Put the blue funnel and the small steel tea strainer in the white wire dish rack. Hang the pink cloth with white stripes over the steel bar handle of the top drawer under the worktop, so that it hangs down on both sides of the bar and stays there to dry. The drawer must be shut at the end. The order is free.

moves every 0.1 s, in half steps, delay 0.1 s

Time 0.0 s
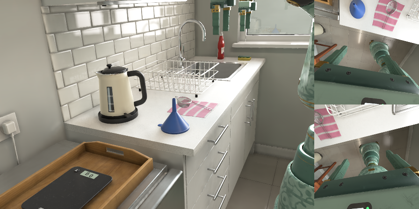C520 R607536589500600500547501588110e661486638 L558528500500600501548499588110e599497444

hold
R500502500 L500502500
R500510500e498508501 L500508500e503502501
R500520500e497518502 L500518500e504508500
R501528502e496528505 L500528500e503520501
R501536502e494536506 L501538502e500530500
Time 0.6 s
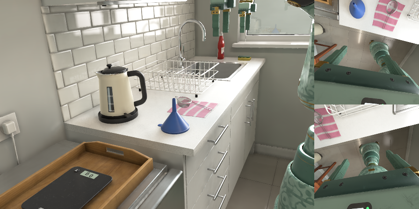C520 R607538589500600500547500588110e660488638 L558530500500600501548499588110e600497444

R500544500e492542507 L501544502e500536500
R500552500e491546508 L500552500e501538497
R500552500e489548509 L500552500e501536497
R500548500499500498500e491544508 L500546500e502532499
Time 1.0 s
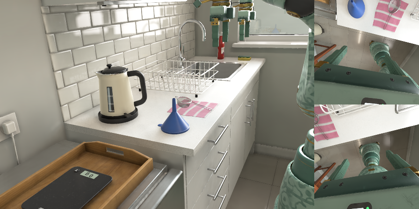C520 R607549589500600500547500588110e659499640 L558541500500600501548500588110e600507444

R500542500e491542508 L500542500499500498500e501528502
R500538500e492540507 L500538500e501526502
R500536500e492538507 L500536500e503526501
R502538499e491540508 L498542501e499532503
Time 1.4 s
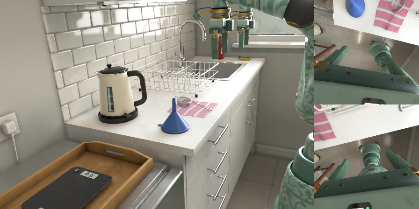C520 R606559589501600499547501588110e657508642 L558550500501600500548499588110e600513444

R502540499e492542510 L495548503499500498500e492538507
R500542500e490544511 L490554506498500497500e485544509
R500540500e489542509 L488556507497500495500e481544511
R500540500e489540509 L490554506e483544510
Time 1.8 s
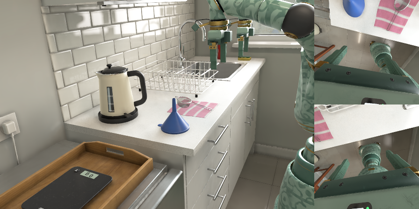C520 R606567589501600499547501588110e654517644 L556561501502600499548500588110e598521445

R500542500e489542509 L490558506498500497500e481546511
R500540500e490542511 L488556507497500495500e481546511
R502542499e488544512 L488558507497500495500e479548512
R503544501e487546510 L488560507497500495500e478550511
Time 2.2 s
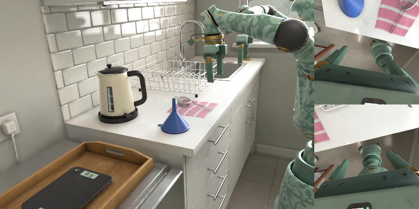C520 R606576589500600499547501588110e652526646 L553573503506600497548500588110e594531448

R502544499e486546511 L488562507499500494500e478550511
R500538500e487540510 L488554507e481544511
R502536499e487540510 L490554506498500497500e481544511
R502536499e487540510 L490554506497500495500e479546512
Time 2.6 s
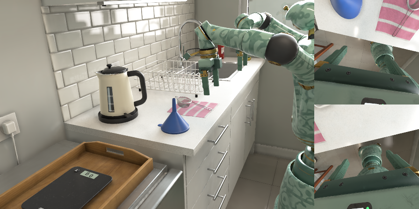C520 R606585589500600499547501588110e649535648 L551586504509600496548499588110e589541450

R502538499e487542510 L488558507497500495500e478546513
R502540499e486542511 L485560507497500495500e478548513
R502540499e486542511 L488560507497500495500e478548513
R502540499e486542511 L488560507497500495500e478550513
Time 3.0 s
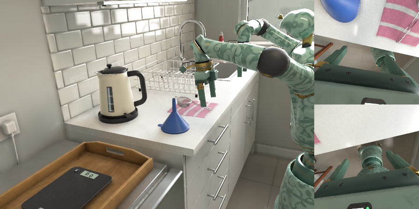C520 R606592589500600499547501588110e647542649 L548597506513599494548499588110e586549452

R502536499e485542509 L490554506497500495500e479548512
R503528498e486538508 L491544505e483544510
R503516498501500502500e491524505 L495530503499500498500e488530507
R504508500 L498516501499500498500e493516504
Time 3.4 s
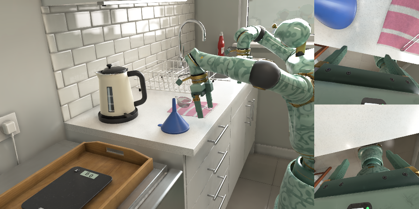C520 R607601589500600499547500588110e644551651 L545609507516598492548499588110e581560455

R504502500
hold
hold
hold
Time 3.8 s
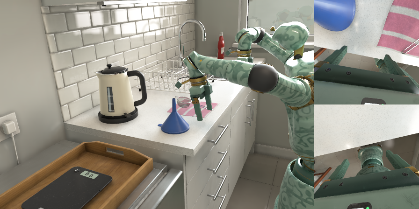C520 R607601589500600500547500588110e644552652 L545610507517598491548499588110e581560455

hold
R518504522501500502500 L500494512504500507460e499510494
R535508547502500503500 L498490524509500515460e498518489
R550514571503500505500 L498484536513500525460e499524487
R559516583504500507500 L498482543515500528471e497526488
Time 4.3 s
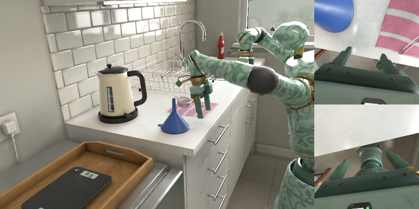C520 R612602595498600501547501588110e651553660 L545609510510599496548499588067e581563453

R563518588505500509500 L497480546518500529500e497524490
R565518589505500509500 L497478546519500531500e498520492
R565518589504500507500 L497476546517500532500e498520492
R565518592506502506500 L496476547517502532500e495518496
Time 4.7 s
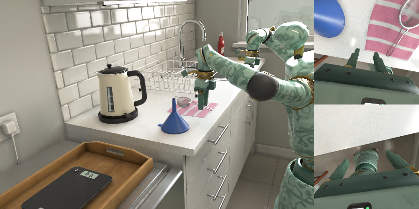C520 R623606611492600503547501588110e666557671 L544605519490599506548499588042e580567452

R564518590506502506500 L496476547519502531500e495518496
R563516586506500506500 L497476546520500533500e496514498
R552514571505500504500 L497476546517500532500e496508500
R540510555504500502500 L496476547517500532500
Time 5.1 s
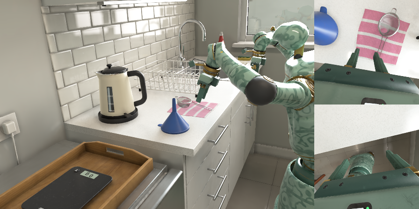C520 R637610632486599506547501588110e696568681 L543600530465592520549500587042e579570452

R521506532 L495474545519500531500
L497474542518500529500
L499480533513502525500
L499484526511502519500
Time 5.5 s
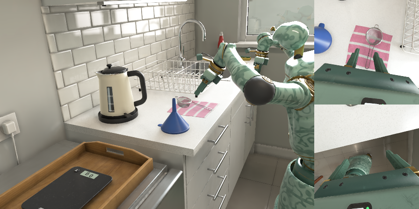C520 R641611638485599508547500588110e702570682 L542594539447579530548500587042e578570453

L500490516
R502498499 L502496503502500503500
hold
hold
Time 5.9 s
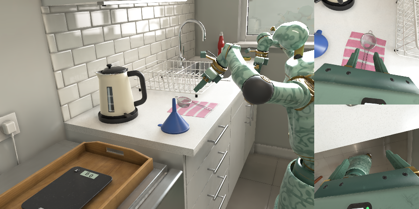C520 R641611638485599508548500588110e702570682 L542593542442574533549500587042e578570453

L500500500
hold
L499510503500500500497
L499526505500500500497
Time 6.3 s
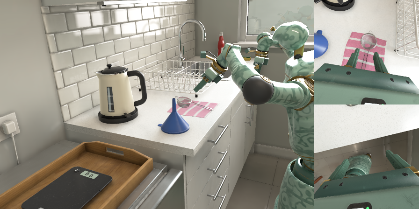C520 R641611638485599508548500588110e702570682 L542593542442574533549500587042e577570454

L496544509
L493558511
L493564511
L495558510
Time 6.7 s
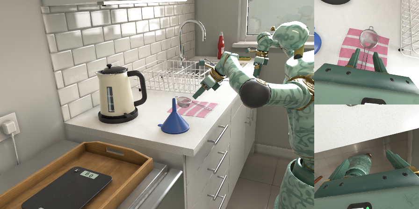C520 R641611638485599508548500588110e701570682 L541603544442575532549500587039e576573454

L497546507
L498536504
L498522501
L500510500
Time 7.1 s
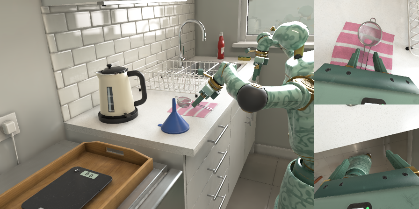C520 R641611638485599508548500588110e701570682 L540613546442574533549500587039e574577455

hold
hold
L502498499500502500461
hold
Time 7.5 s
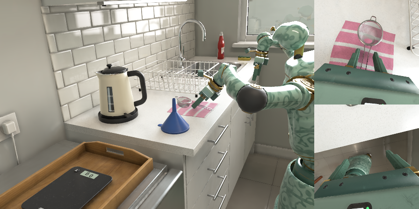C520 R641611638485599508548500588110e702570682 L540614546442574533549500587039e574577455

L500498500500500500500
hold
hold
hold
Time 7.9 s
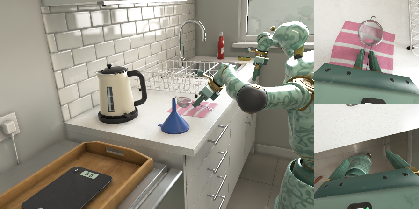C520 R641611638485599508548500588110e701570682 L540614546442574533549500587017e574577455

L502472499
L502442499e507472503
L500414500e508460505
L500398500e508456509
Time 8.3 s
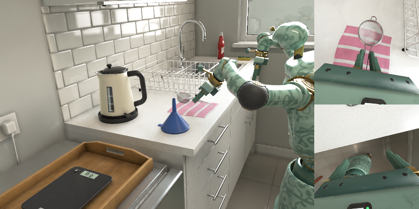C520 R641611638485599508548500588110e701570682 L540603545442574533549500587017e575573456

L500390504e507448519
L501392513e500452531
L506400536e489452548
L509414558501502502500
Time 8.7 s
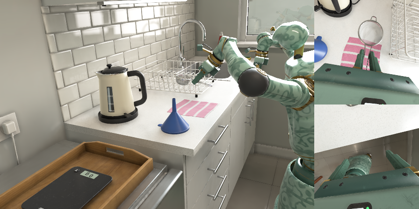C520 R641611638485599508548500588110e701570682 L540581549442575533550500587017e575562462

L510438583501504502500
L514462597501504502500
L516482605502506503500
L516494607
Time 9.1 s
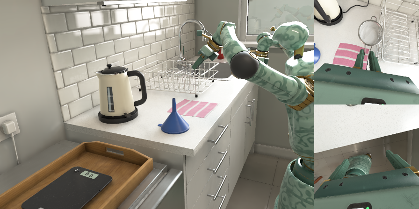C520 R641611638485599508548500588110e701570682 L543572568443574535552500585017e572552480

L516502607504506502500
L516504607504506502500
L516504607501506502500
L517504609501506502500
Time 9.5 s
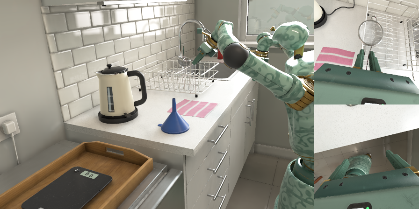C520 R641611638485599508548500588110e701570682 L546572591444574537555500583017e571548500

L517504609502506503500
L516504607504506502500
L516504607504506502500
L516502607502506503500
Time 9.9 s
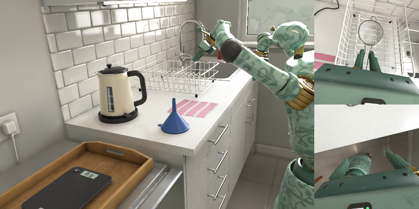C520 R641611638485599508548500588110e701570682 L549573611445574539558500582017e573548516

L517502609502506503500
L515504606
L502516599505504504500
L486526590506504506500
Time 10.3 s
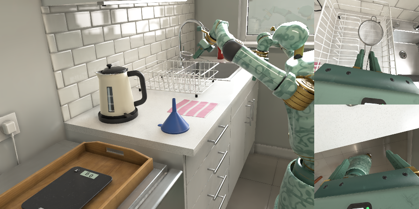C520 R641611638485599508548500588110e701570682 L552574633446573541560500580017e580552538

L473532563504504507500
L469530537504502507500
L479518515
L490506503
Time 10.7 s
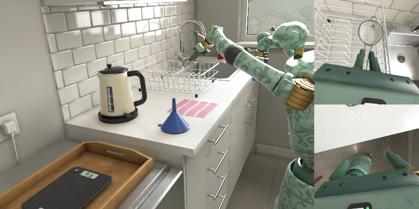C520 R641611638485599508548500588110e701570682 L547581646444570544562500579017e586560551

hold
hold
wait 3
L501498497
hold
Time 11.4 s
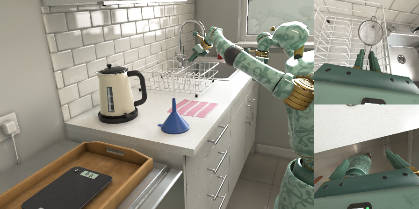C520 R641611638485599508548500588110e702570682 L547581646444570544562500578017e585561551

hold
hold
L490512515501504502500
L479526531502508503500
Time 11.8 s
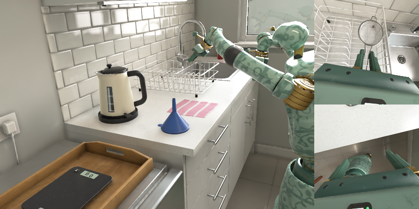C520 R641611638485599508548500588110e701570682 L546581646444570545562500578017e585561551

L469540545502510503500
L466546548505510504500
L476560538503508501500
L487570522499504498500
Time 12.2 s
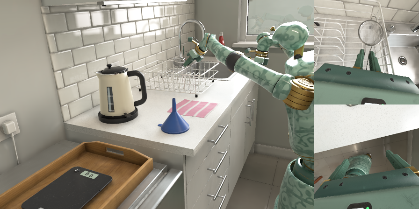C520 R641611638485599508548500588110e701570682 L539592656446568550568500574017e590571561

L495572508496502498500
L500564500496500498500
L502548499
L502532499499500498523
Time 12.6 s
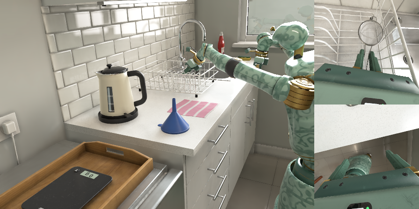C520 R641611638485599508548500588110e701570682 L538606657448570548568500573017e589578562

L503516498
hold
hold
hold
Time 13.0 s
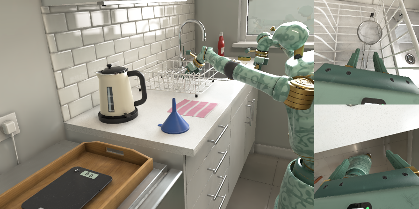C520 R641611638485599508548500588110e702570682 L539608657448571548568500573040e588579561

hold
L500470500501500502500
L500438500502500503500
L503410498505500504500
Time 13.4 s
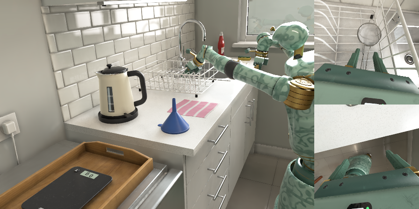C520 R640611638485599508548500588110e701570682 L538604657448570548568500573040e588578561

L509400492505500504500e519448496
L526400477501500502500
L542408461498500497510
L541426436496496493500
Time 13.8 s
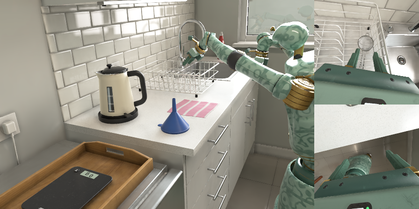C520 R641611638485599508548500588110e701570682 L544582652447569550568500573048e590564557

L527446416496492493500
L507470400496488493500
L494488389496484493500
L486498384496484493500e454472404
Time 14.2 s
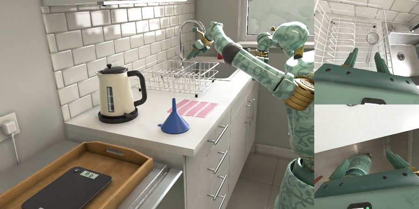C520 R641611638485599508548500588110e702570682 L546575633446572544562499578050e578555539

L485500385496484493500e466472404
L485500385496484493500
L485502385496482493500
L485502385496482493500
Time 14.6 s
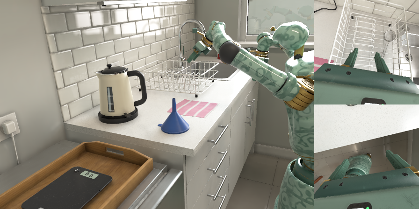C520 R641611638485599508548500588110e702570682 L543575612444574537554499584050e573551524

L485502385496482493500
L485500385494484494500
L483502386495484496500
L482504385497482495500
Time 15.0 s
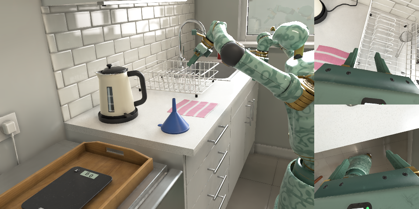C520 R641611638485599508548500588110e702570682 L540575586443577528543499590050e570549500

L479504384497482495500
L479504384497482495500
L479506387497482495500
L478508390497482495500
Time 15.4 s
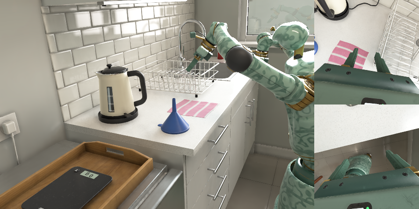C520 R641611638485599508548500588110e702570682 L535576562442579520531499595050e572551482

L477510388497482495500
L477510388498484497500e508542425
L474510387498482497500
L471512387498482497500e512548434
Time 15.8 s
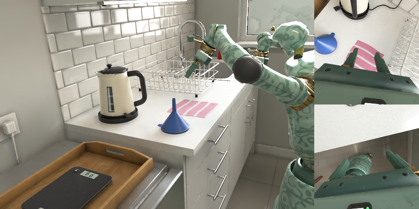C520 R641611638485599508548500588110e702570682 L530578539442581512520499598050e574559466

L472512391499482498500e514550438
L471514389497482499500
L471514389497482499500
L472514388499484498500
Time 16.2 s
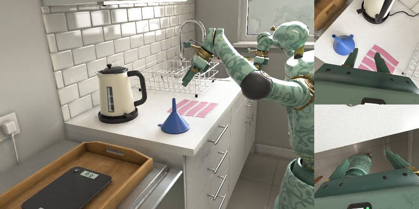C520 R641611638485599508548500588110e702570682 L525580519442581506509500600050e577566456

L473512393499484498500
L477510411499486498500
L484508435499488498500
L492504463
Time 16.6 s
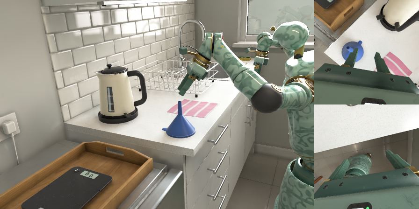C520 R641611638485599508548500588110e702570682 L519583498443582500498499600050e583575446

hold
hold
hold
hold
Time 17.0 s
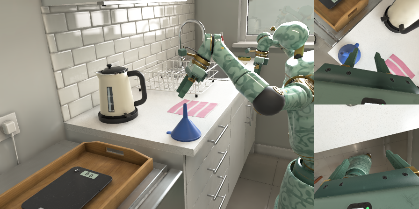C520 R641611638485599508548500588110e702570682 L519583496443582499497500600050e583576445

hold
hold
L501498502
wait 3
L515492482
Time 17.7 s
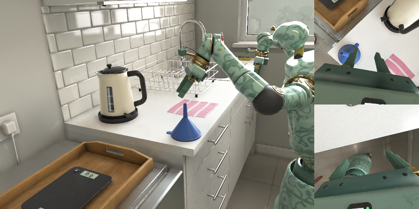C520 R641611638485599508548500588110e702570682 L518583497443582499497500600050e583576445

L530486461
L539486437500500500500
L535498426
L515526435
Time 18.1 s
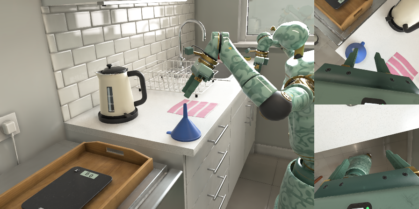C520 R641611638485599508548500588110e702570682 L525581485442582499497500600050e589581439

L493550453
L478562476
L475558489
L477544497
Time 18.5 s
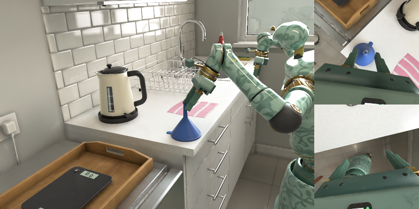C520 R641611638485599508548500588110e702570682 L521592479443582498497500600050e593588435

L483532499
L493518500
hold
L502498499
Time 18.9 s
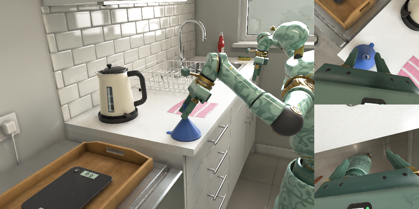C520 R641611638485599508548500588110e702570682 L519597479443582498497500600050e594589435

L500498500500500500460
L500498500500500500460
L500498500500500500468
L502498499
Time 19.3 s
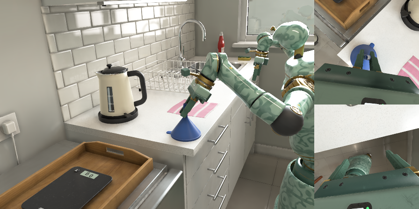C520 R641611638485599508548500588110e702570682 L519597479443582498497500600017e594589435

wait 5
R502496499 L502496499
R502488499501500502500e500498500 L502486499e502488499
R502476499e500490500 L503474498e503474498
R504464500e502476496 L503462498e506460499
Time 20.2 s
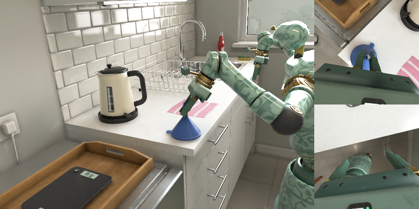C520 R641609638484598508548500588110e701569682 L519594479443582498497500600017e594586435

R504454500e504468495 L504454500501500502500e506454499
R502446499501500502500e503462493 L504444500e503450501
R502454499e503464493 L502452499e503456501
R502462499e503468493 L500462500e503460501
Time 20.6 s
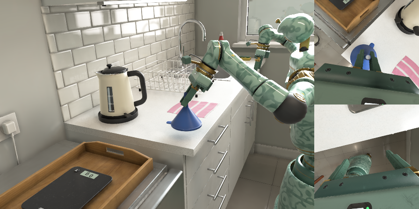C520 R641598638484598509548500588110e702562680 L520584479442582499497499600017e595576435

R500470500e504472495 L502470499e505466497
R500470500e504472495 L502470499e505466497
R502468499e504470495 L502466499e503466498
R502468499e504468495 L500466500e502466499
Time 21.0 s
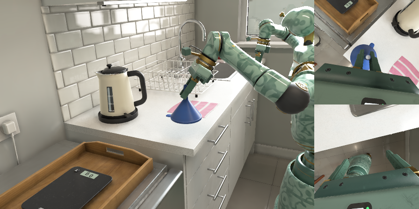C520 R641593638484598509548500588110e703557679 L520578478442582499497499600017e595571435

R502466499e504468495 L502466499e500468500
R500466500e504468495 L502466499e500472500
R500468500e504468495 L502468499e498474501
R501470502e504470495 L500470500498500501500e498476504
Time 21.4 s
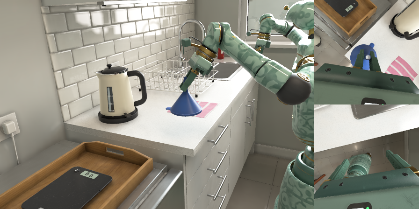C520 R641586637484598509548500588110e704551678 L520571478442582499497499600017e596564435

R500470500e504470495 L500470500e499474503
R502470499e504470495 L501470502e499474503
R502470499e504470495 L501468502e501472502
R501468502e504468495 L500468500e501468502
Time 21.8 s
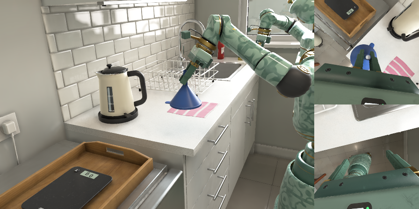C520 R641580637484598508548500588110e705544677 L520565479442581498497500600017e595559436

R500464500e504462495 L502462499e503462501
R500456500e505456492 L502456499e502458503
R500456500e505456492 L500458500e500458504
R500462500e503460493 L498462501e500462504
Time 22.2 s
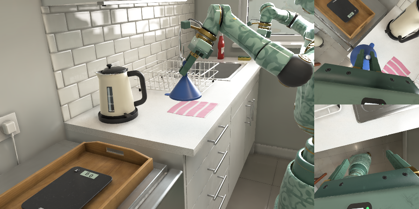C520 R641570638484598508548500588110e706534675 L520556479442582499497500600017e596549436

R500460500e503458493 L498460501e500460504
R500460500499500498500e503458493 L500460500e502458503
R501468502e504464495 L502468499500500500500e502464503
R501480502e502474496 L500480500e501476502
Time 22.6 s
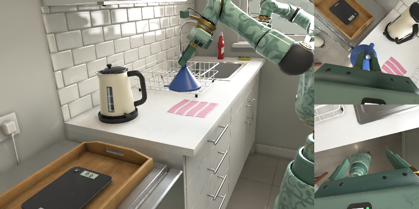C520 R641563638485598508548500588110e707528674 L519549479442582498497500600017e596543437

hold
R500498500 L499498503
hold
L500496500499500498500
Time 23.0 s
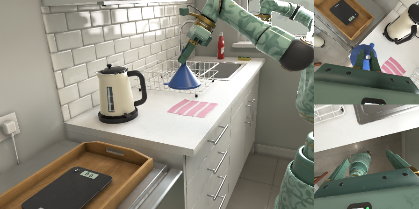C520 R641562638485599508548500588110e707525674 L519548479442582498497500600017e596540437

hold
L504498502
L509500523501504502500
L515502552501508502500
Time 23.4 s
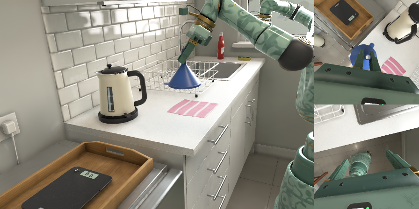C520 R641562638485599508548500588110e707525674 L519548480443582498497500600017e596540438

L522504580500512500500
L528504600500514500500
L531506610500516500500
L531506610501516502500
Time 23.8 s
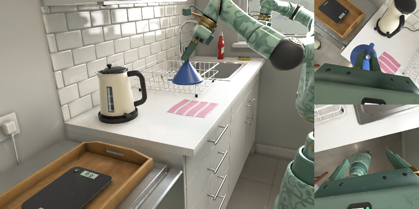C520 R641562638485599508548500588110e707524674 L525549500442582504508500600017e590540444

L531506610501516502500
L530506608502516499500
L532506607502516499500
L533506609501516502500
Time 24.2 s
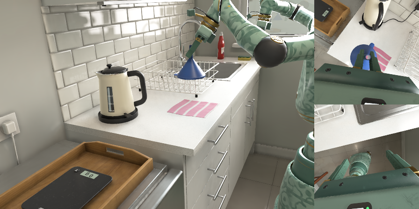C520 R641562638485599508548500588110e707524674 L531551523443582511519500598017e583540456

L531506610501516502500
L531506610501516502500
L532506607501516502500
L532506607501516502500
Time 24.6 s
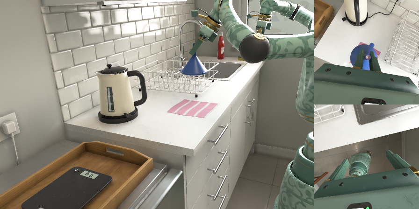C520 R641562638485599508548500588110e707524674 L538552546444581517530500596017e577539472

L532506607500516500500
L532506607500516500500
L533506609501516502500e493510586
L533506609501516502500
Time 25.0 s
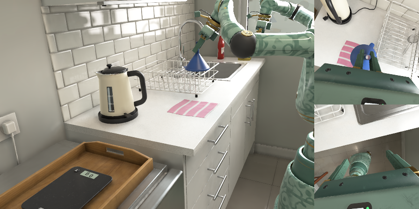C520 R641562638485598508548500588110e707524674 L543554566446581522539501592017e574538485

L532506607501516502500
L532506607501516502500
L532506607503516501500
L533506609503518501500
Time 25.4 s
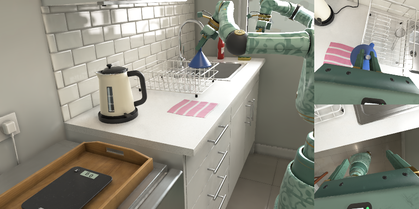C520 R641562638485598508548500588110e707524674 L551555592449581529550501587017e576539509

L533506609502518503500
L532506607502516503500
L532506607501516502500
L532506607501516502500
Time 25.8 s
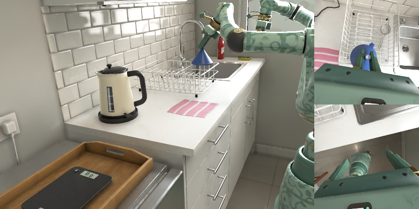C520 R641562638485599508548500588110e707524674 L557557612452580534559501581017e581540523

L531508605502516503500
L525510599504514502500
L514520578503510501500
L503528552501506502500
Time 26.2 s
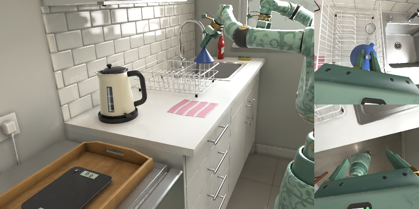C520 R641562638485598508548500588110e707524674 L563559634455580540567501574017e592539541

L497522525
L497508507
hold
hold
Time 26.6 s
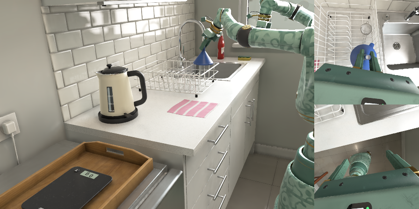C520 R641562638485599508548500588110e707524674 L563563639455580540568501573017e597539547

hold
hold
L500524500
L500550500
L499570498
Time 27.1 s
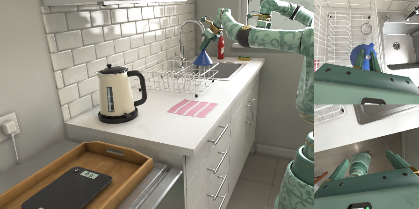C520 R641562638485598508548500588110e707524674 L563567639455580540568501573017e597542547

L499578498
L502582499
L502574499
L501556497
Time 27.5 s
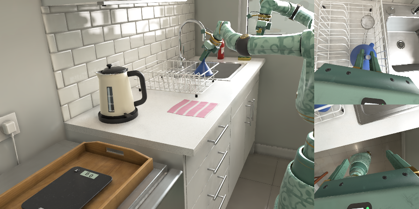C520 R641562638485599508548500588110e707524674 L562581639455580540568501573017e596550546

L499538498500502500528
L502520499
hold
hold
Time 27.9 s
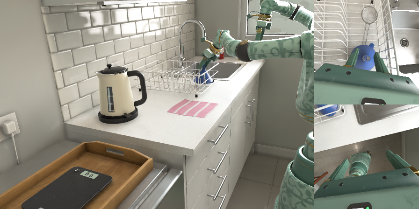C520 R641562638485599508548500588110e707524674 L562590639455580541569501573045e596555545

hold
hold
L508472490
L518446475
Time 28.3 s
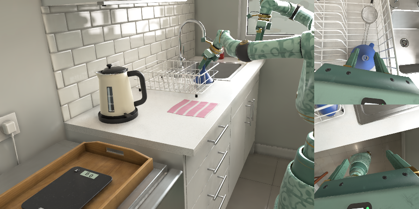C520 R641562638485599508548500588110e707524674 L562590639456580541569501573045e595554544

L522436452e460482456
L522442428
L518462405
L512484392
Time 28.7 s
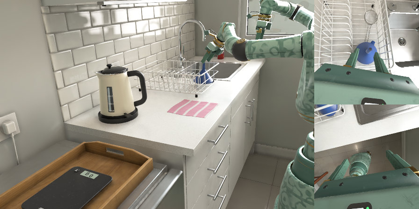C520 R641562638485599508548500588110e707525674 L567578627455579541569501573045e586552532

L509500387497502499500
L509506387493506500540
L514512387489512502540
L515520386485516502540
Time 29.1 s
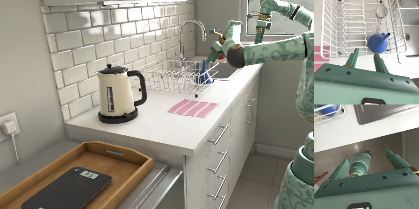C520 R641562638485599508548500588110e707525674 L569577604456580541571503570063e577555511

L516528390481522504532
L517534392478528506500
L518538394475530506500
L520540394474530507500
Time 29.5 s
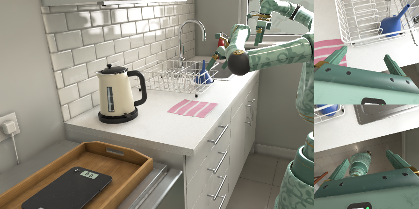C520 R641562638485599508548500588110e707525674 L572583581459583538582515556110e576557490

L519538395475530508500
L519538395476530507500
L519538395475530506500
L519538395475530506500
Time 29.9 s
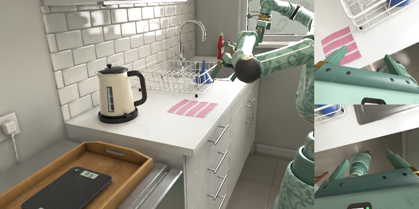C520 R641562638485599508548500588110e707525674 L575590562461586534589526536110e578558475

L519538395476532507500
L516538395476532507500
L505540399476530507500
L493546406476530507500
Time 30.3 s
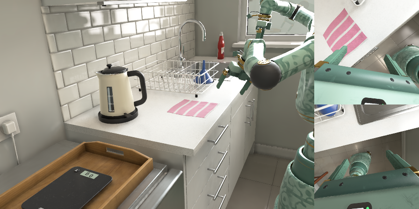C520 R641562638485599508548500588110e707525674 L579599538463589527593536507110e588558450

L489560416484532508500
L494570420491534508500
L510572436501536509500
L525572452511536510500
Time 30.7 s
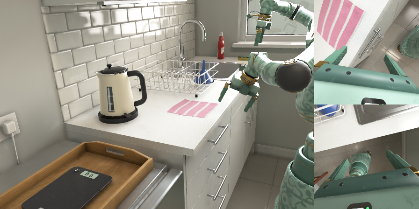C520 R641562638485599508548500588110e707525674 L577610523464589526590541485110e598555436

L521576473519534508500
L506582487522532505500
L495586491524530504500
L495584491524530504500
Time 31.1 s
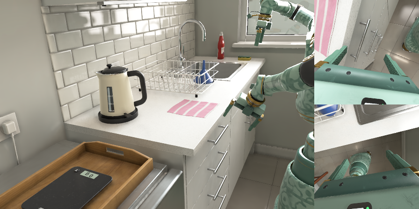C520 R641562638485598508548500588110e707525674 L580629516468582546580550467110e609550427

L498570492519526505500
L500552496515520502500
L499528498
hold
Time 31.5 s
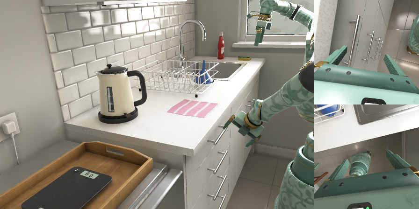C520 R641562638485598508548500588110e707524674 L578641515474575561573557462110e608554428

L500500500500500500500
hold
hold
L487514506
L473526514
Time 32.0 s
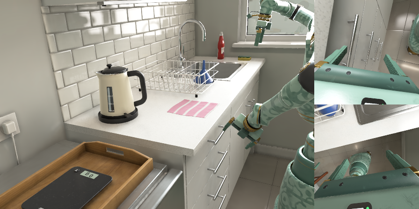C520 R641562638485598508548500588110e707524674 L578643515475574562572557461110e608554428

L468532517
L470532516
L477530512
L485524507
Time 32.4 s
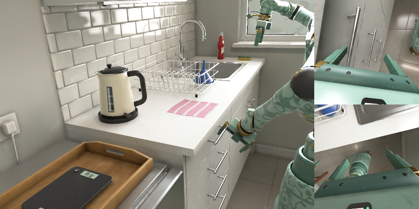C520 R641562638485598508548500588110e707524674 L572650518475574562572557461110e604562433

L503512498
L521504488
L531498481
L540500478
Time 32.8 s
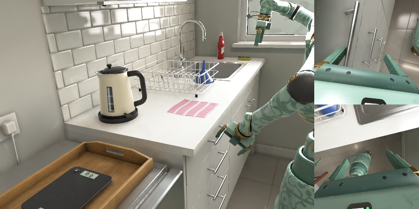C520 R640562638485599508548500588110e707524674 L572652518474574562572557462110e605563433

L546500475
L540502478
R502498499 L522502487
hold
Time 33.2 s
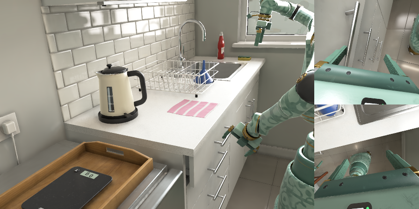C520 R641562638485598508548500588110e707524674 L579652514474574562572558462110e609562429

hold
hold
L516478492
L527452486
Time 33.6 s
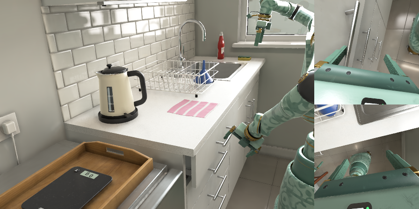C520 R641562638485599508548500588110e707524674 L579652514474574562572557462110e609562429

L532424483
L527404483499496498500
L511406487492488495500
L496418489486480492500
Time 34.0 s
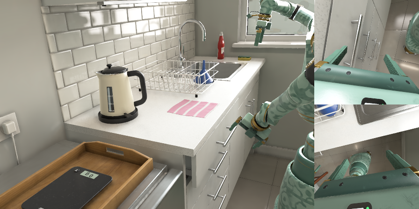C520 R641562638485598508548500588110e707524674 L585636510474576560574556462110e612543425

L487432489482474490500
L483442491481472488500
L480450491481472488500
L480452491481472488500
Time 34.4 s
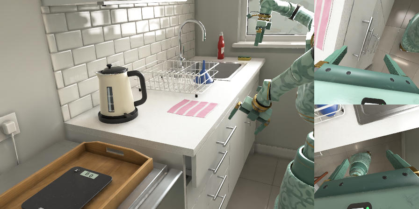C520 R641562638485598508548500588110e707524674 L583623508470583546583547469110e613536424

L478450490481470488500
L477450493480470486460
L480452494480470486460
L480454498482470485460
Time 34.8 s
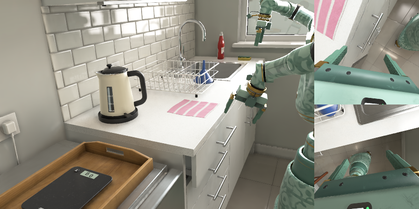C520 R641562638485598508548500588110e707524674 L578612506472592525593533483086e611539425

L470464509484470484474
L456474520486470480500e447606548
L444482527489470478500
L438486533491470477500
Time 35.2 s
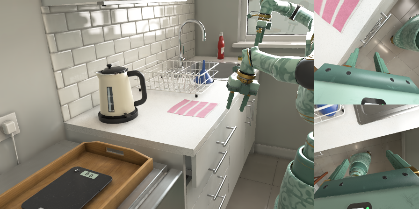C520 R641562638485598508548500588110e707524674 L571604508480598510598520501045e601558435

L437490535491472477500
L434490537492472479500
L425494543494476483500
L418498547494482487500
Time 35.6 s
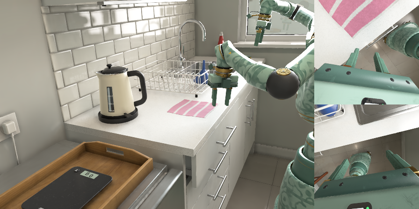C520 R641562638485598508548500588110e707524674 L560602514494600503598505518045e591564448

L429504541496490493500
L445508529
L471506513
L490502503
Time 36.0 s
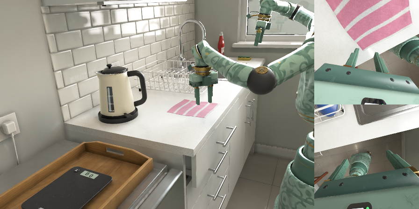C520 R640562638485598508548500588110e707524674 L545603522502600500597498526045e583565464

hold
hold
hold
hold
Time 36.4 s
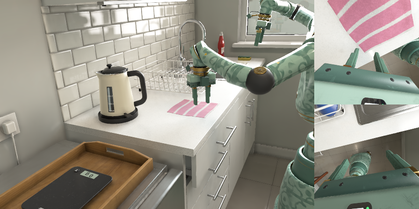C520 R641562638485598508548500588110e707524674 L543603523501600500597499526045e583565465

L500524504
L501550506e511538510
L502562508
L503560505
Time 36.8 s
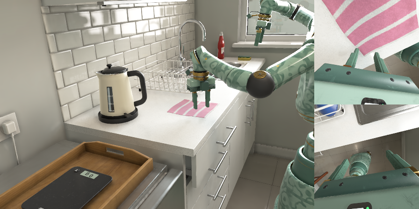C520 R641562638485599508548500588110e707524674 L543610524501600500597499526045e584569466

L502544503
L501528502
L503514501
L502514499500500500490
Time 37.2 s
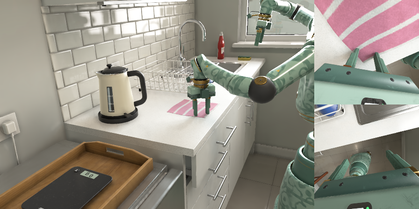C520 R641562638485598508548500588110e707524674 L544616525500600500596500526045e586574467

L502514499500500500490
L502514499499500498490
L502514499499500498490
L499514498499500498490
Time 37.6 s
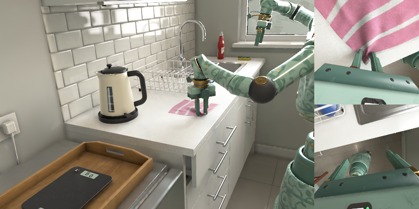C520 R641562638485598508548500588110e707524674 L544616525500600500597500526025e586574467

L501514497500500500490
L502514499498500501492
L502514499497500499492
L499514498499500498500
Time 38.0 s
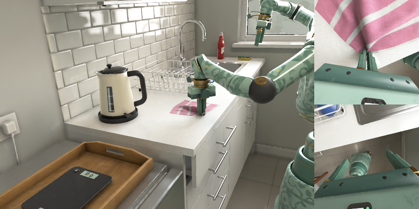C520 R641562638485598508548500588110e707524674 L544616525500600500597500526005e586574467

L499514498499500498495
hold
hold
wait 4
L500488500
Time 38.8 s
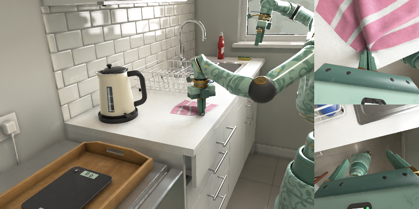C520 R641562638485598508548500588110e707524674 L544616525500600500597500526002e585574467

L499460503
L497428507
L498410508
L497402511
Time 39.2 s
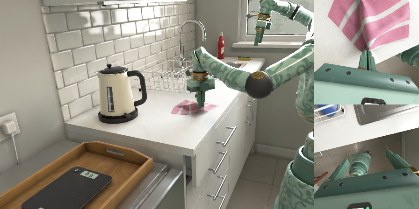C520 R641562638485598508548500588110e707524674 L543604526500600500597500526002e582566467

L496400512
L496398512502498499500
L497394514
L495390515e487404513
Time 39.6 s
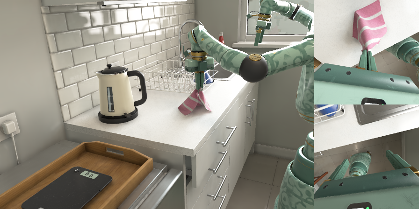C520 R640562638485599508548500588110e707524674 L542585528501600500596499527002e579556469

L498390515e490394518
L506398510500494500500e501400506
L521412504500486500500e507416500
L543448490500474500500e516448472
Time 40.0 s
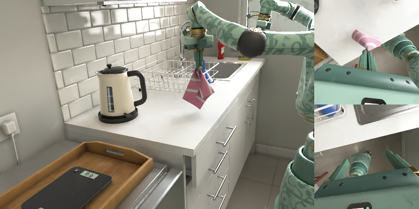C520 R641562638485599508548500588110e707524674 L543564531501600500596500529002e577535472

L561484482500466500500
L569504475500464500500
L569506475500462500500
L572506476501462497500
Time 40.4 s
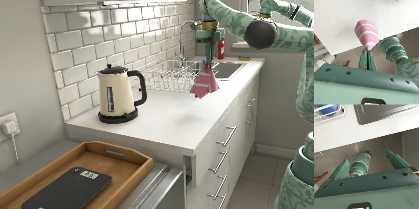C520 R641562638485599508548500588110e707524674 L555560527500600500586500551002e580527464

L573506477501462497500
L572506476501462497500
L571508474500462500500
L570512477500462500500
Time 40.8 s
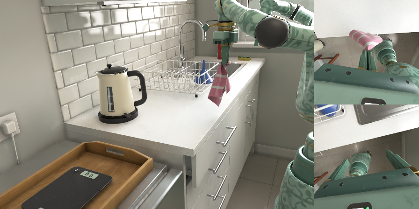C520 R641562638485599508548500588110e707524674 L570561522500600500569500573002e585526455

L567520479499462498500
L551552483499470498500
L532586490499480498500
L512604497502490499500
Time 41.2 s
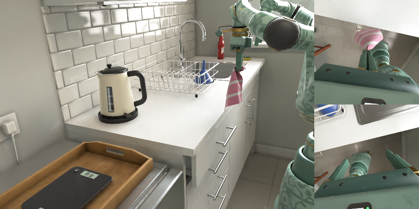C520 R641562638485598508548500588110e707524674 L583572518500600499549500587002e589529447

L498604501
L495586503e497546499
L497564502e497540499
L498534501e499518503
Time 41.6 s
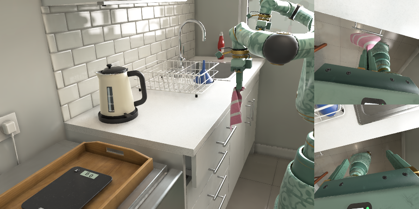C520 R641562638485598508548500588110e707524674 L582590518501600500547499588002e589538446

Le500508500
L500498500
hold
hold
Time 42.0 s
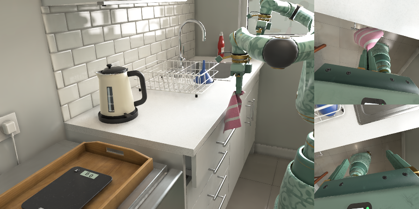C520 R641562638485598508548500588110e707525674 L582592518500600501547499588002e589539446

L500500500
hold
hold
hold
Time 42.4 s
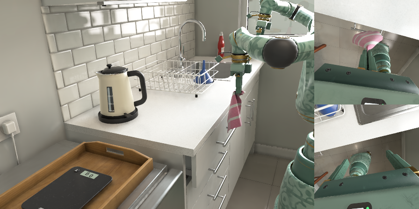C520 R641562638485598508548500588110e707525674 L582592518500600501547499588002e589539446

hold
hold
hold
hold
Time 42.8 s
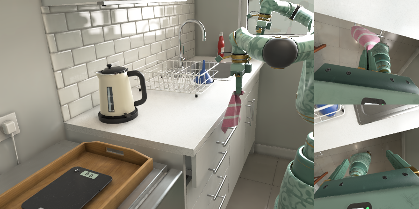C520 R641562638485598508548500588110e707525674 L582592518500600501547499588002e589539446

hold
hold
hold
hold
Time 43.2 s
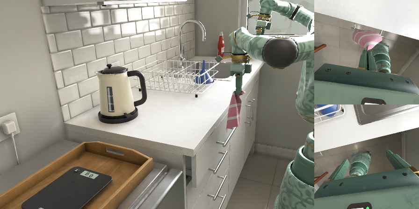C520 R641562638485598508548500588110e707525674 L582592518500600501547499588002e589539446

hold
hold
hold
hold
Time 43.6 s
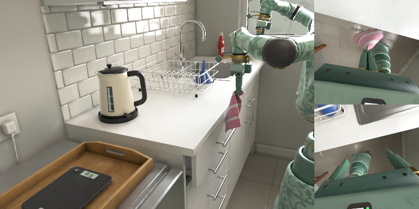C520 R641562638485598508548500588110e707525674 L582592518500600501547499588002e589539446

hold
hold
hold
hold
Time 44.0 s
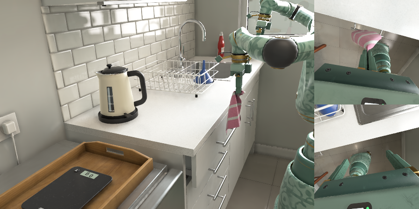C520 R641562638485598508548500588110e707525674 L582592518500600501547499588002e589539446

hold
hold
hold
hold
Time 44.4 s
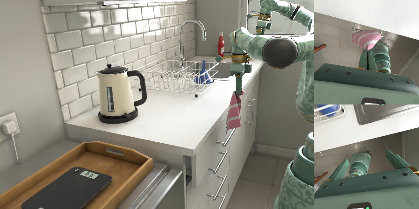C520 R641562638485598508548500588110e707525674 L582592518500600501547499588002e589539446

hold
hold
L478500511498508501500
L457502521498516501500
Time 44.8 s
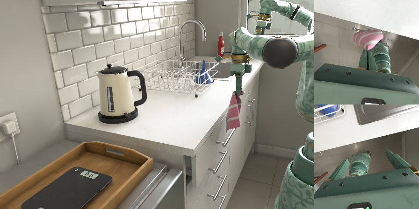C520 R641562638485598508548500588110e707525674 L581592518500600501548499588002e589539446

L444504527500520500500
L440506529500522500500
L440508529500522500500
L446514526501520502500
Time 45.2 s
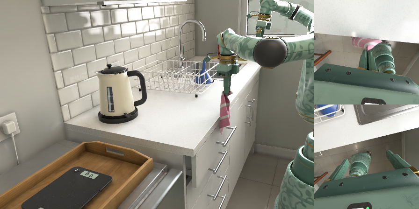C520 R641562638485598508548500588110e707525674 L570593524501600499561500580002e584540453

L465530516501514502500
L489546504
L503554498501502502500
L509554495
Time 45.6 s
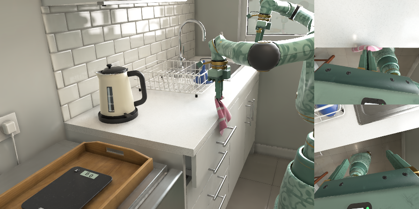C520 R641562638485598508548500588110e707525674 L564600527501600500567500574002e582544457

L515550493
L523542488
L532532483
L537526480
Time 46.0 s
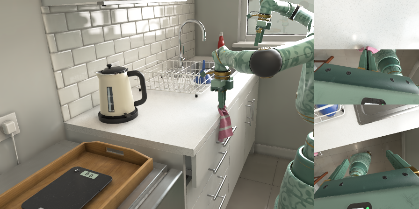C520 R641562638485599508548500588110e707525674 L567611525501600500567500574002e583548456

L528534485
L515542491
L507546496
L505542497
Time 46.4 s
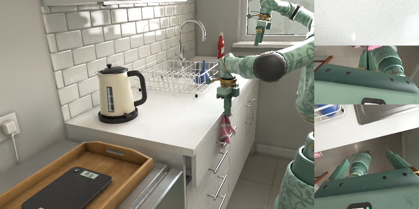C520 R641562638485599508548500588110e707525674 L572618523501600500567499574002e585551453

L503524498
L502508499
hold
hold
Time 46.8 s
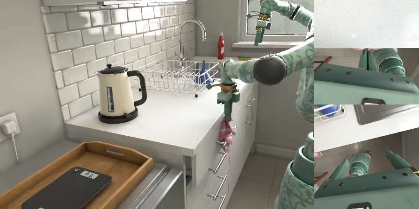C520 R641562638485598508548500588110e707525674 L572623523501600500567499574002e585554453

hold
hold
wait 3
L500498500500502500500
hold
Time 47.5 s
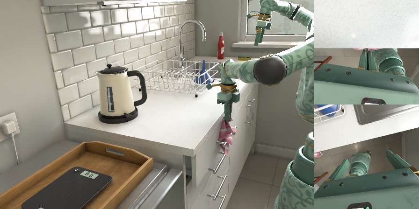C520 R641562638485599508548500588110e707525674 L572623523501600500567499574002e585554453

L500496500
L501480502500502500500
L498458501500506500500
L497442502500508500500
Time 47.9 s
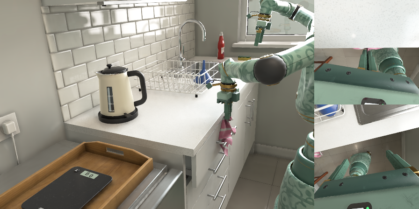C520 R641562638485599508548500588110e707525674 L572620523501600500568499573002e585552452

L493436504500510500500
L485440509500512500500
L473450514499514498500
L465470519499516498500
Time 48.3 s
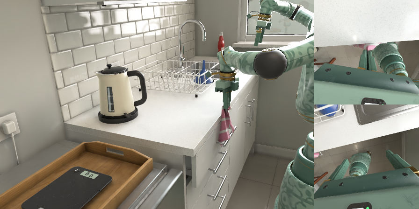C520 R641562638485598508548500588110e707525674 L570609524500600501573500568002e585548453

L463486520500514500500
L475496513501508502500
hold
L500500500
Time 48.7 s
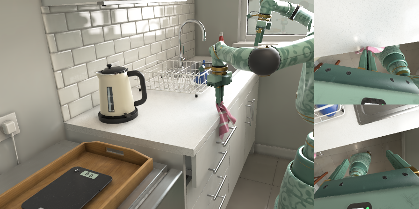C520 R640562638485599508548500588110e707525674 L563605527501600500579499562002e582547457

hold
hold
hold
hold
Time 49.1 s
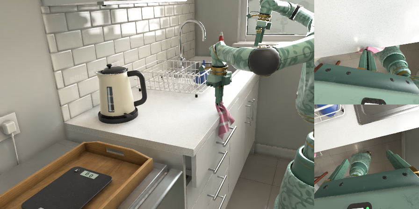C520 R641562638485598508548500588110e707525674 L563605527500600500579499562002e582547457

hold
hold
L502500499504500507500
L505502497508498514500
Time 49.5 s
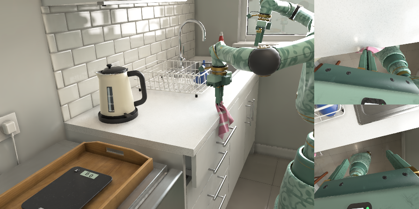C520 R641562638485599508548500588110e707525674 L563605527500600501579500562002e583547456

L509502495512494521500
L510502497514492524500
L510502497514494524500
L509502495516494523500
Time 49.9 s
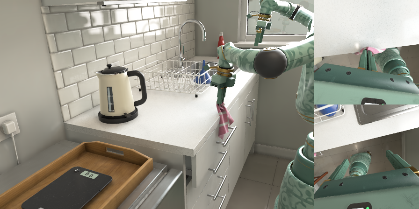C520 R641562638485599508548500588110e707525674 L565606527485598509575506565002e587549449

L509502495516494523500
L509502495515494526500
L510502494515494526500
L510500494514494524500
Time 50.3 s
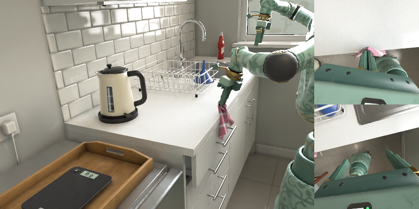C520 R641562638485599508548500588110e707525674 L567606526467593519571511570002e592550442

L509500495512494521500
L507500496510496517500
hold
L502498499502498503500
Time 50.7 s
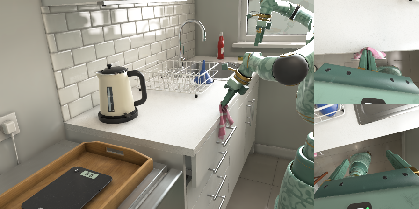C520 R641562638485599508548500588110e707525674 L568606525454585525567514573002e595551439

hold
hold
hold
hold
L504516500505498504500
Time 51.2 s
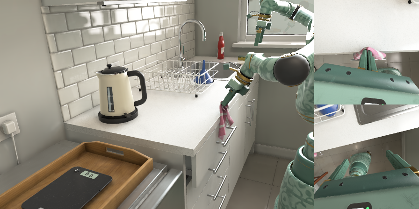C520 R641562638485598508548500588110e707525674 L568606525453585525566514574002e595551439

L508530498507496508500
L511536496508496509500
L510536494509494507500
L504534488507494503500
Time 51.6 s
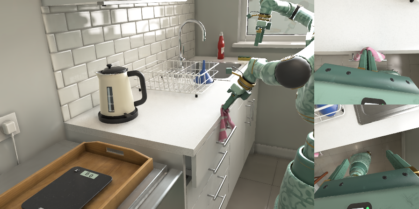C520 R641562638485599508548500588110e707525674 L570613524449581528563514576002e597554438

L497530483
L498530485501496497500
L501532490501494495500
L504528500499496491500
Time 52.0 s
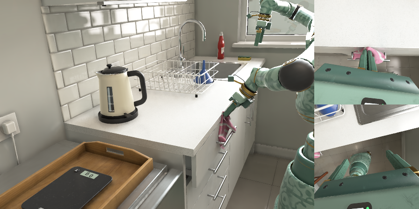C520 R641562638485598508548500588110e707525674 L569619522448581528561512578002e598555437

L508522505497496490500
L505512504
hold
hold
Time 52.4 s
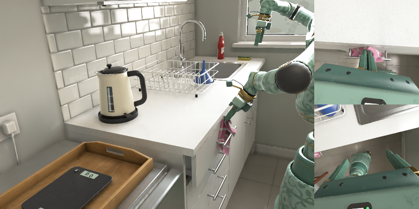C520 R641562638485599508548500588110e707525674 L570624522452584525559510580002e597557439

L502498499
hold
hold
hold
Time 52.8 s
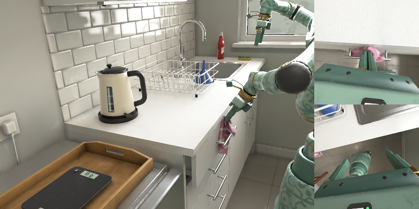C520 R641562638485598508548500588110e707525674 L570623522452584526559510580002e597557439

hold
hold
hold
hold
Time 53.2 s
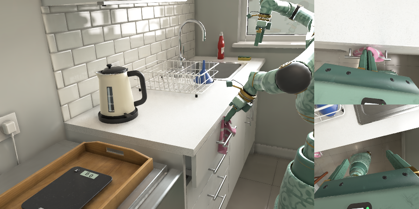C520 R641562638485598508548500588110e707525674 L570623522452584525559510580002e597557439

hold
hold
hold
hold
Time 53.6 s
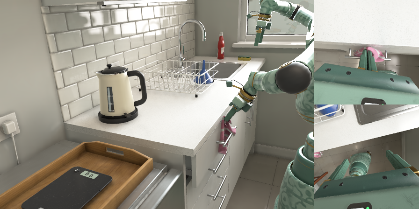C520 R641562638485598508548500588110e707525674 L570623522452584525559510580002e597557439

hold
hold
hold
hold
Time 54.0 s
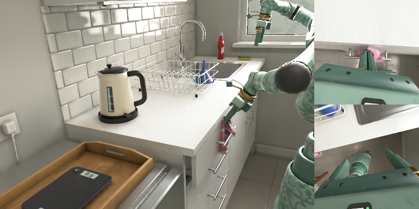C520 R641562638485598508548500588110e707525674 L570623522452584525559510580002e597557439

hold
L503500498501500497500
L523502488499498494500
L545508478499494491500
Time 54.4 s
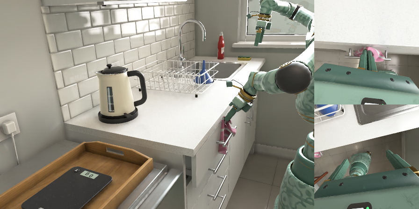C520 R641562638485599508548500588110e707525674 L571624522453584526559509580002e597557438

L557520470499492491500
L559532467503490493500e517498485
L556544469504490495500
L550550475505490497500
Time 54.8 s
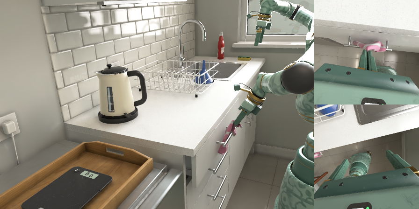C520 R641562638485598508548500588110e707524674 L582629516456587524555505584002e601556435

L540562481505490497500
L527568486505492497500
L511572496503494498500
L498572501503494498500
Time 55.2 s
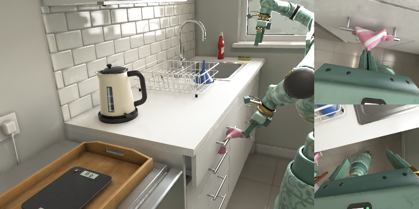C520 R641562638485599508548500588110e707524674 L589642512456587524549501587002e601563436

L488564507
L485550509
L490528506
hold
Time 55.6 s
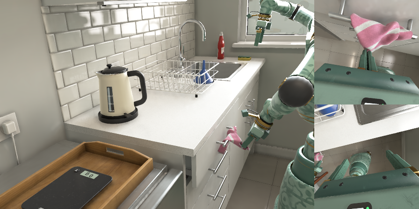C520 R641562638485598508548500588110e707524674 L587655514456587524547500588002e600569440

hold
hold
hold
L500500500
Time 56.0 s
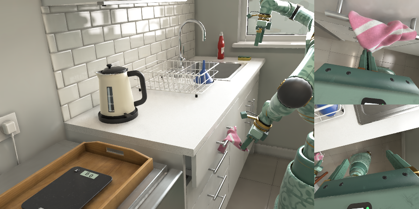C520 R641562638485598508548500588110e707524674 L587655514456587524547499588002e600569440

hold
hold
hold
L497508499
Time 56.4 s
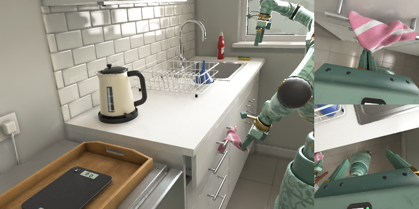C520 R641562638485598508548500588110e707524674 L587655514456587524547500588002e600569440

L494518501
L492520502
L493518504500500500534e491506512
L497510502
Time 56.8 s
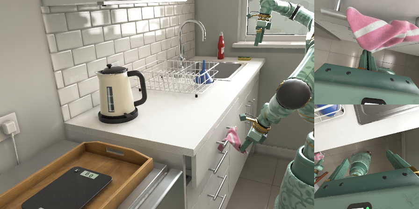C520 R641562638485599508548500588110e707524674 L585659514456587524547499588002e599571442

hold
hold
hold
hold
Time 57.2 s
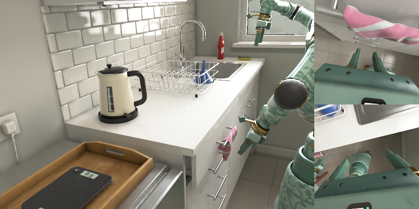C520 R641562638485598508548500588110e707524674 L585659514456587524547500588036e598571443

hold
L500500500e509506495
Le521516488
Le530522484
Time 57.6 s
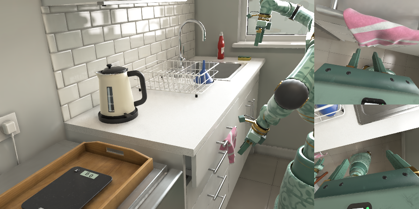C520 R641562638485599508548500588110e707524674 L585659515456587524547500588036e599571442

Le534522482
Le535522484
Le533522485
Le534524487
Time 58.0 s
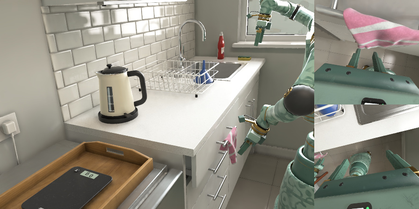C520 R641562638485598508548500588110e707524674 L585659514456587524547500588036e606575439

Le537526487
Le540528490
L503500501e543528490
L501500502500500500500e547532493
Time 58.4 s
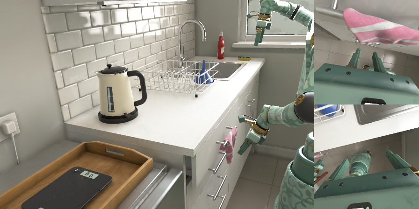C520 R641562638485599508548500588110e707524674 L585659514456587524547499588036e615582435

Le552534494
Le556536496
Le561538501
L510494494e556524496
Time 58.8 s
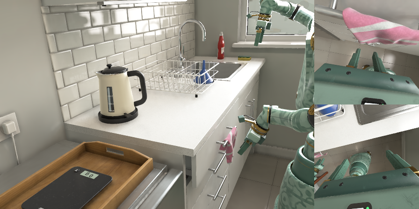C520 R641562638485599508548500588110e707524674 L585659515457587524547499588036e624587435

L525482480501502502500e538490477
L521472464504508507500e512450458
L494468448509516515500e488410444
L466468443515522521500
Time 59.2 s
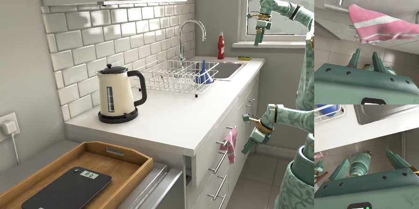C520 R641562638485599508548500588110e707524674 L588655509455585527551499586036e630580427

L454470443516526523500
L448472449518528522500
L440480459520528521500
L431490467520526521500
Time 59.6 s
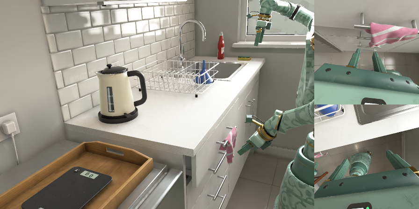C520 R641562638485598508548500588110e707524674 L579650499449574544564499577036e627564421

L420498471520524521500
L421502477520522518500
L432504485517516513500
L455502492512510509500
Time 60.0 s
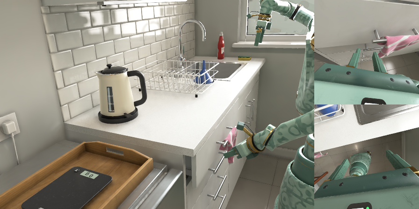C520 R641562638485598508548500588110e707524674 L563649493449559562577500564036e633570421

L480500498
hold
hold
hold
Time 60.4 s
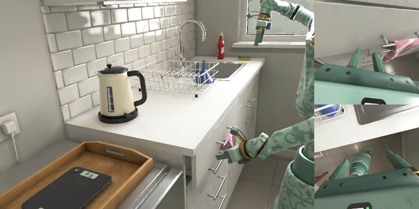C520 R641562638485598508548500588110e707524674 L557649492449553568580499560036e634575423

L488498507
L475498513
L468498517
L470500516
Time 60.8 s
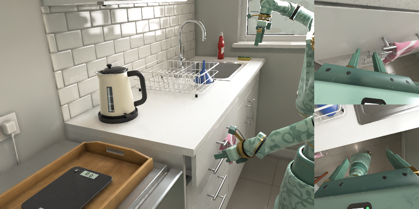C520 R641562638485598508548500588110e707524674 L554649493449553568580499560036e630576425

L470498516
L465498516
L467498515
L473498514
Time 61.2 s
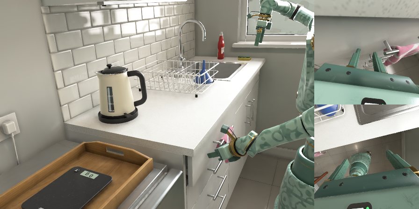C520 R641562638485598508548500588110e707524674 L549649496450554568580499560036e625576427

L485498509
hold
hold
hold
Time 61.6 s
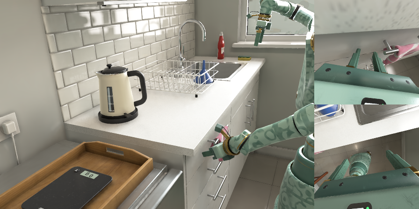C520 R641562638485598508548500588110e707524674 L545649498450553568580499560036e621577429

hold
L511490479
L522480459
L531470439
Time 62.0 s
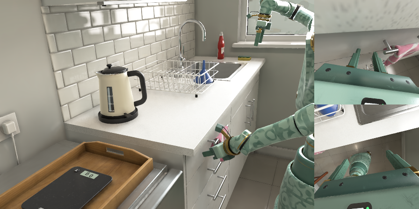C520 R640562638485599508548500588110e707524674 L546648496449554568580499560036e624574426

L536464432
L533468438
L524476455
L513486476
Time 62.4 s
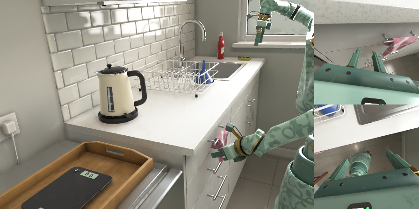C520 R641562638485599508548500588110e707524674 L552642484450554568580499560036e631568421

hold
hold
hold
hold
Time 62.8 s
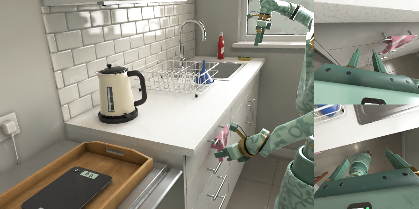C520 R641562638485599508548500588110e707524674 L554640481449553568580499560036e634566420

hold
hold
hold
hold
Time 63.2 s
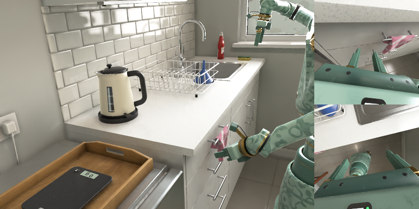C520 R641562638485598508548500588110e707524674 L554640481449553568580499560036e634566420

hold
hold
hold
hold
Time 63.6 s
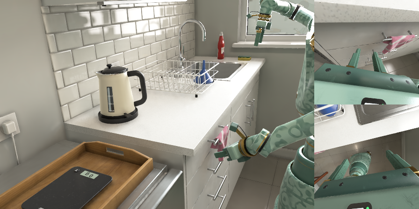C520 R641562638485598508548500588110e707524674 L554640481449553568580499560036e634566420

done
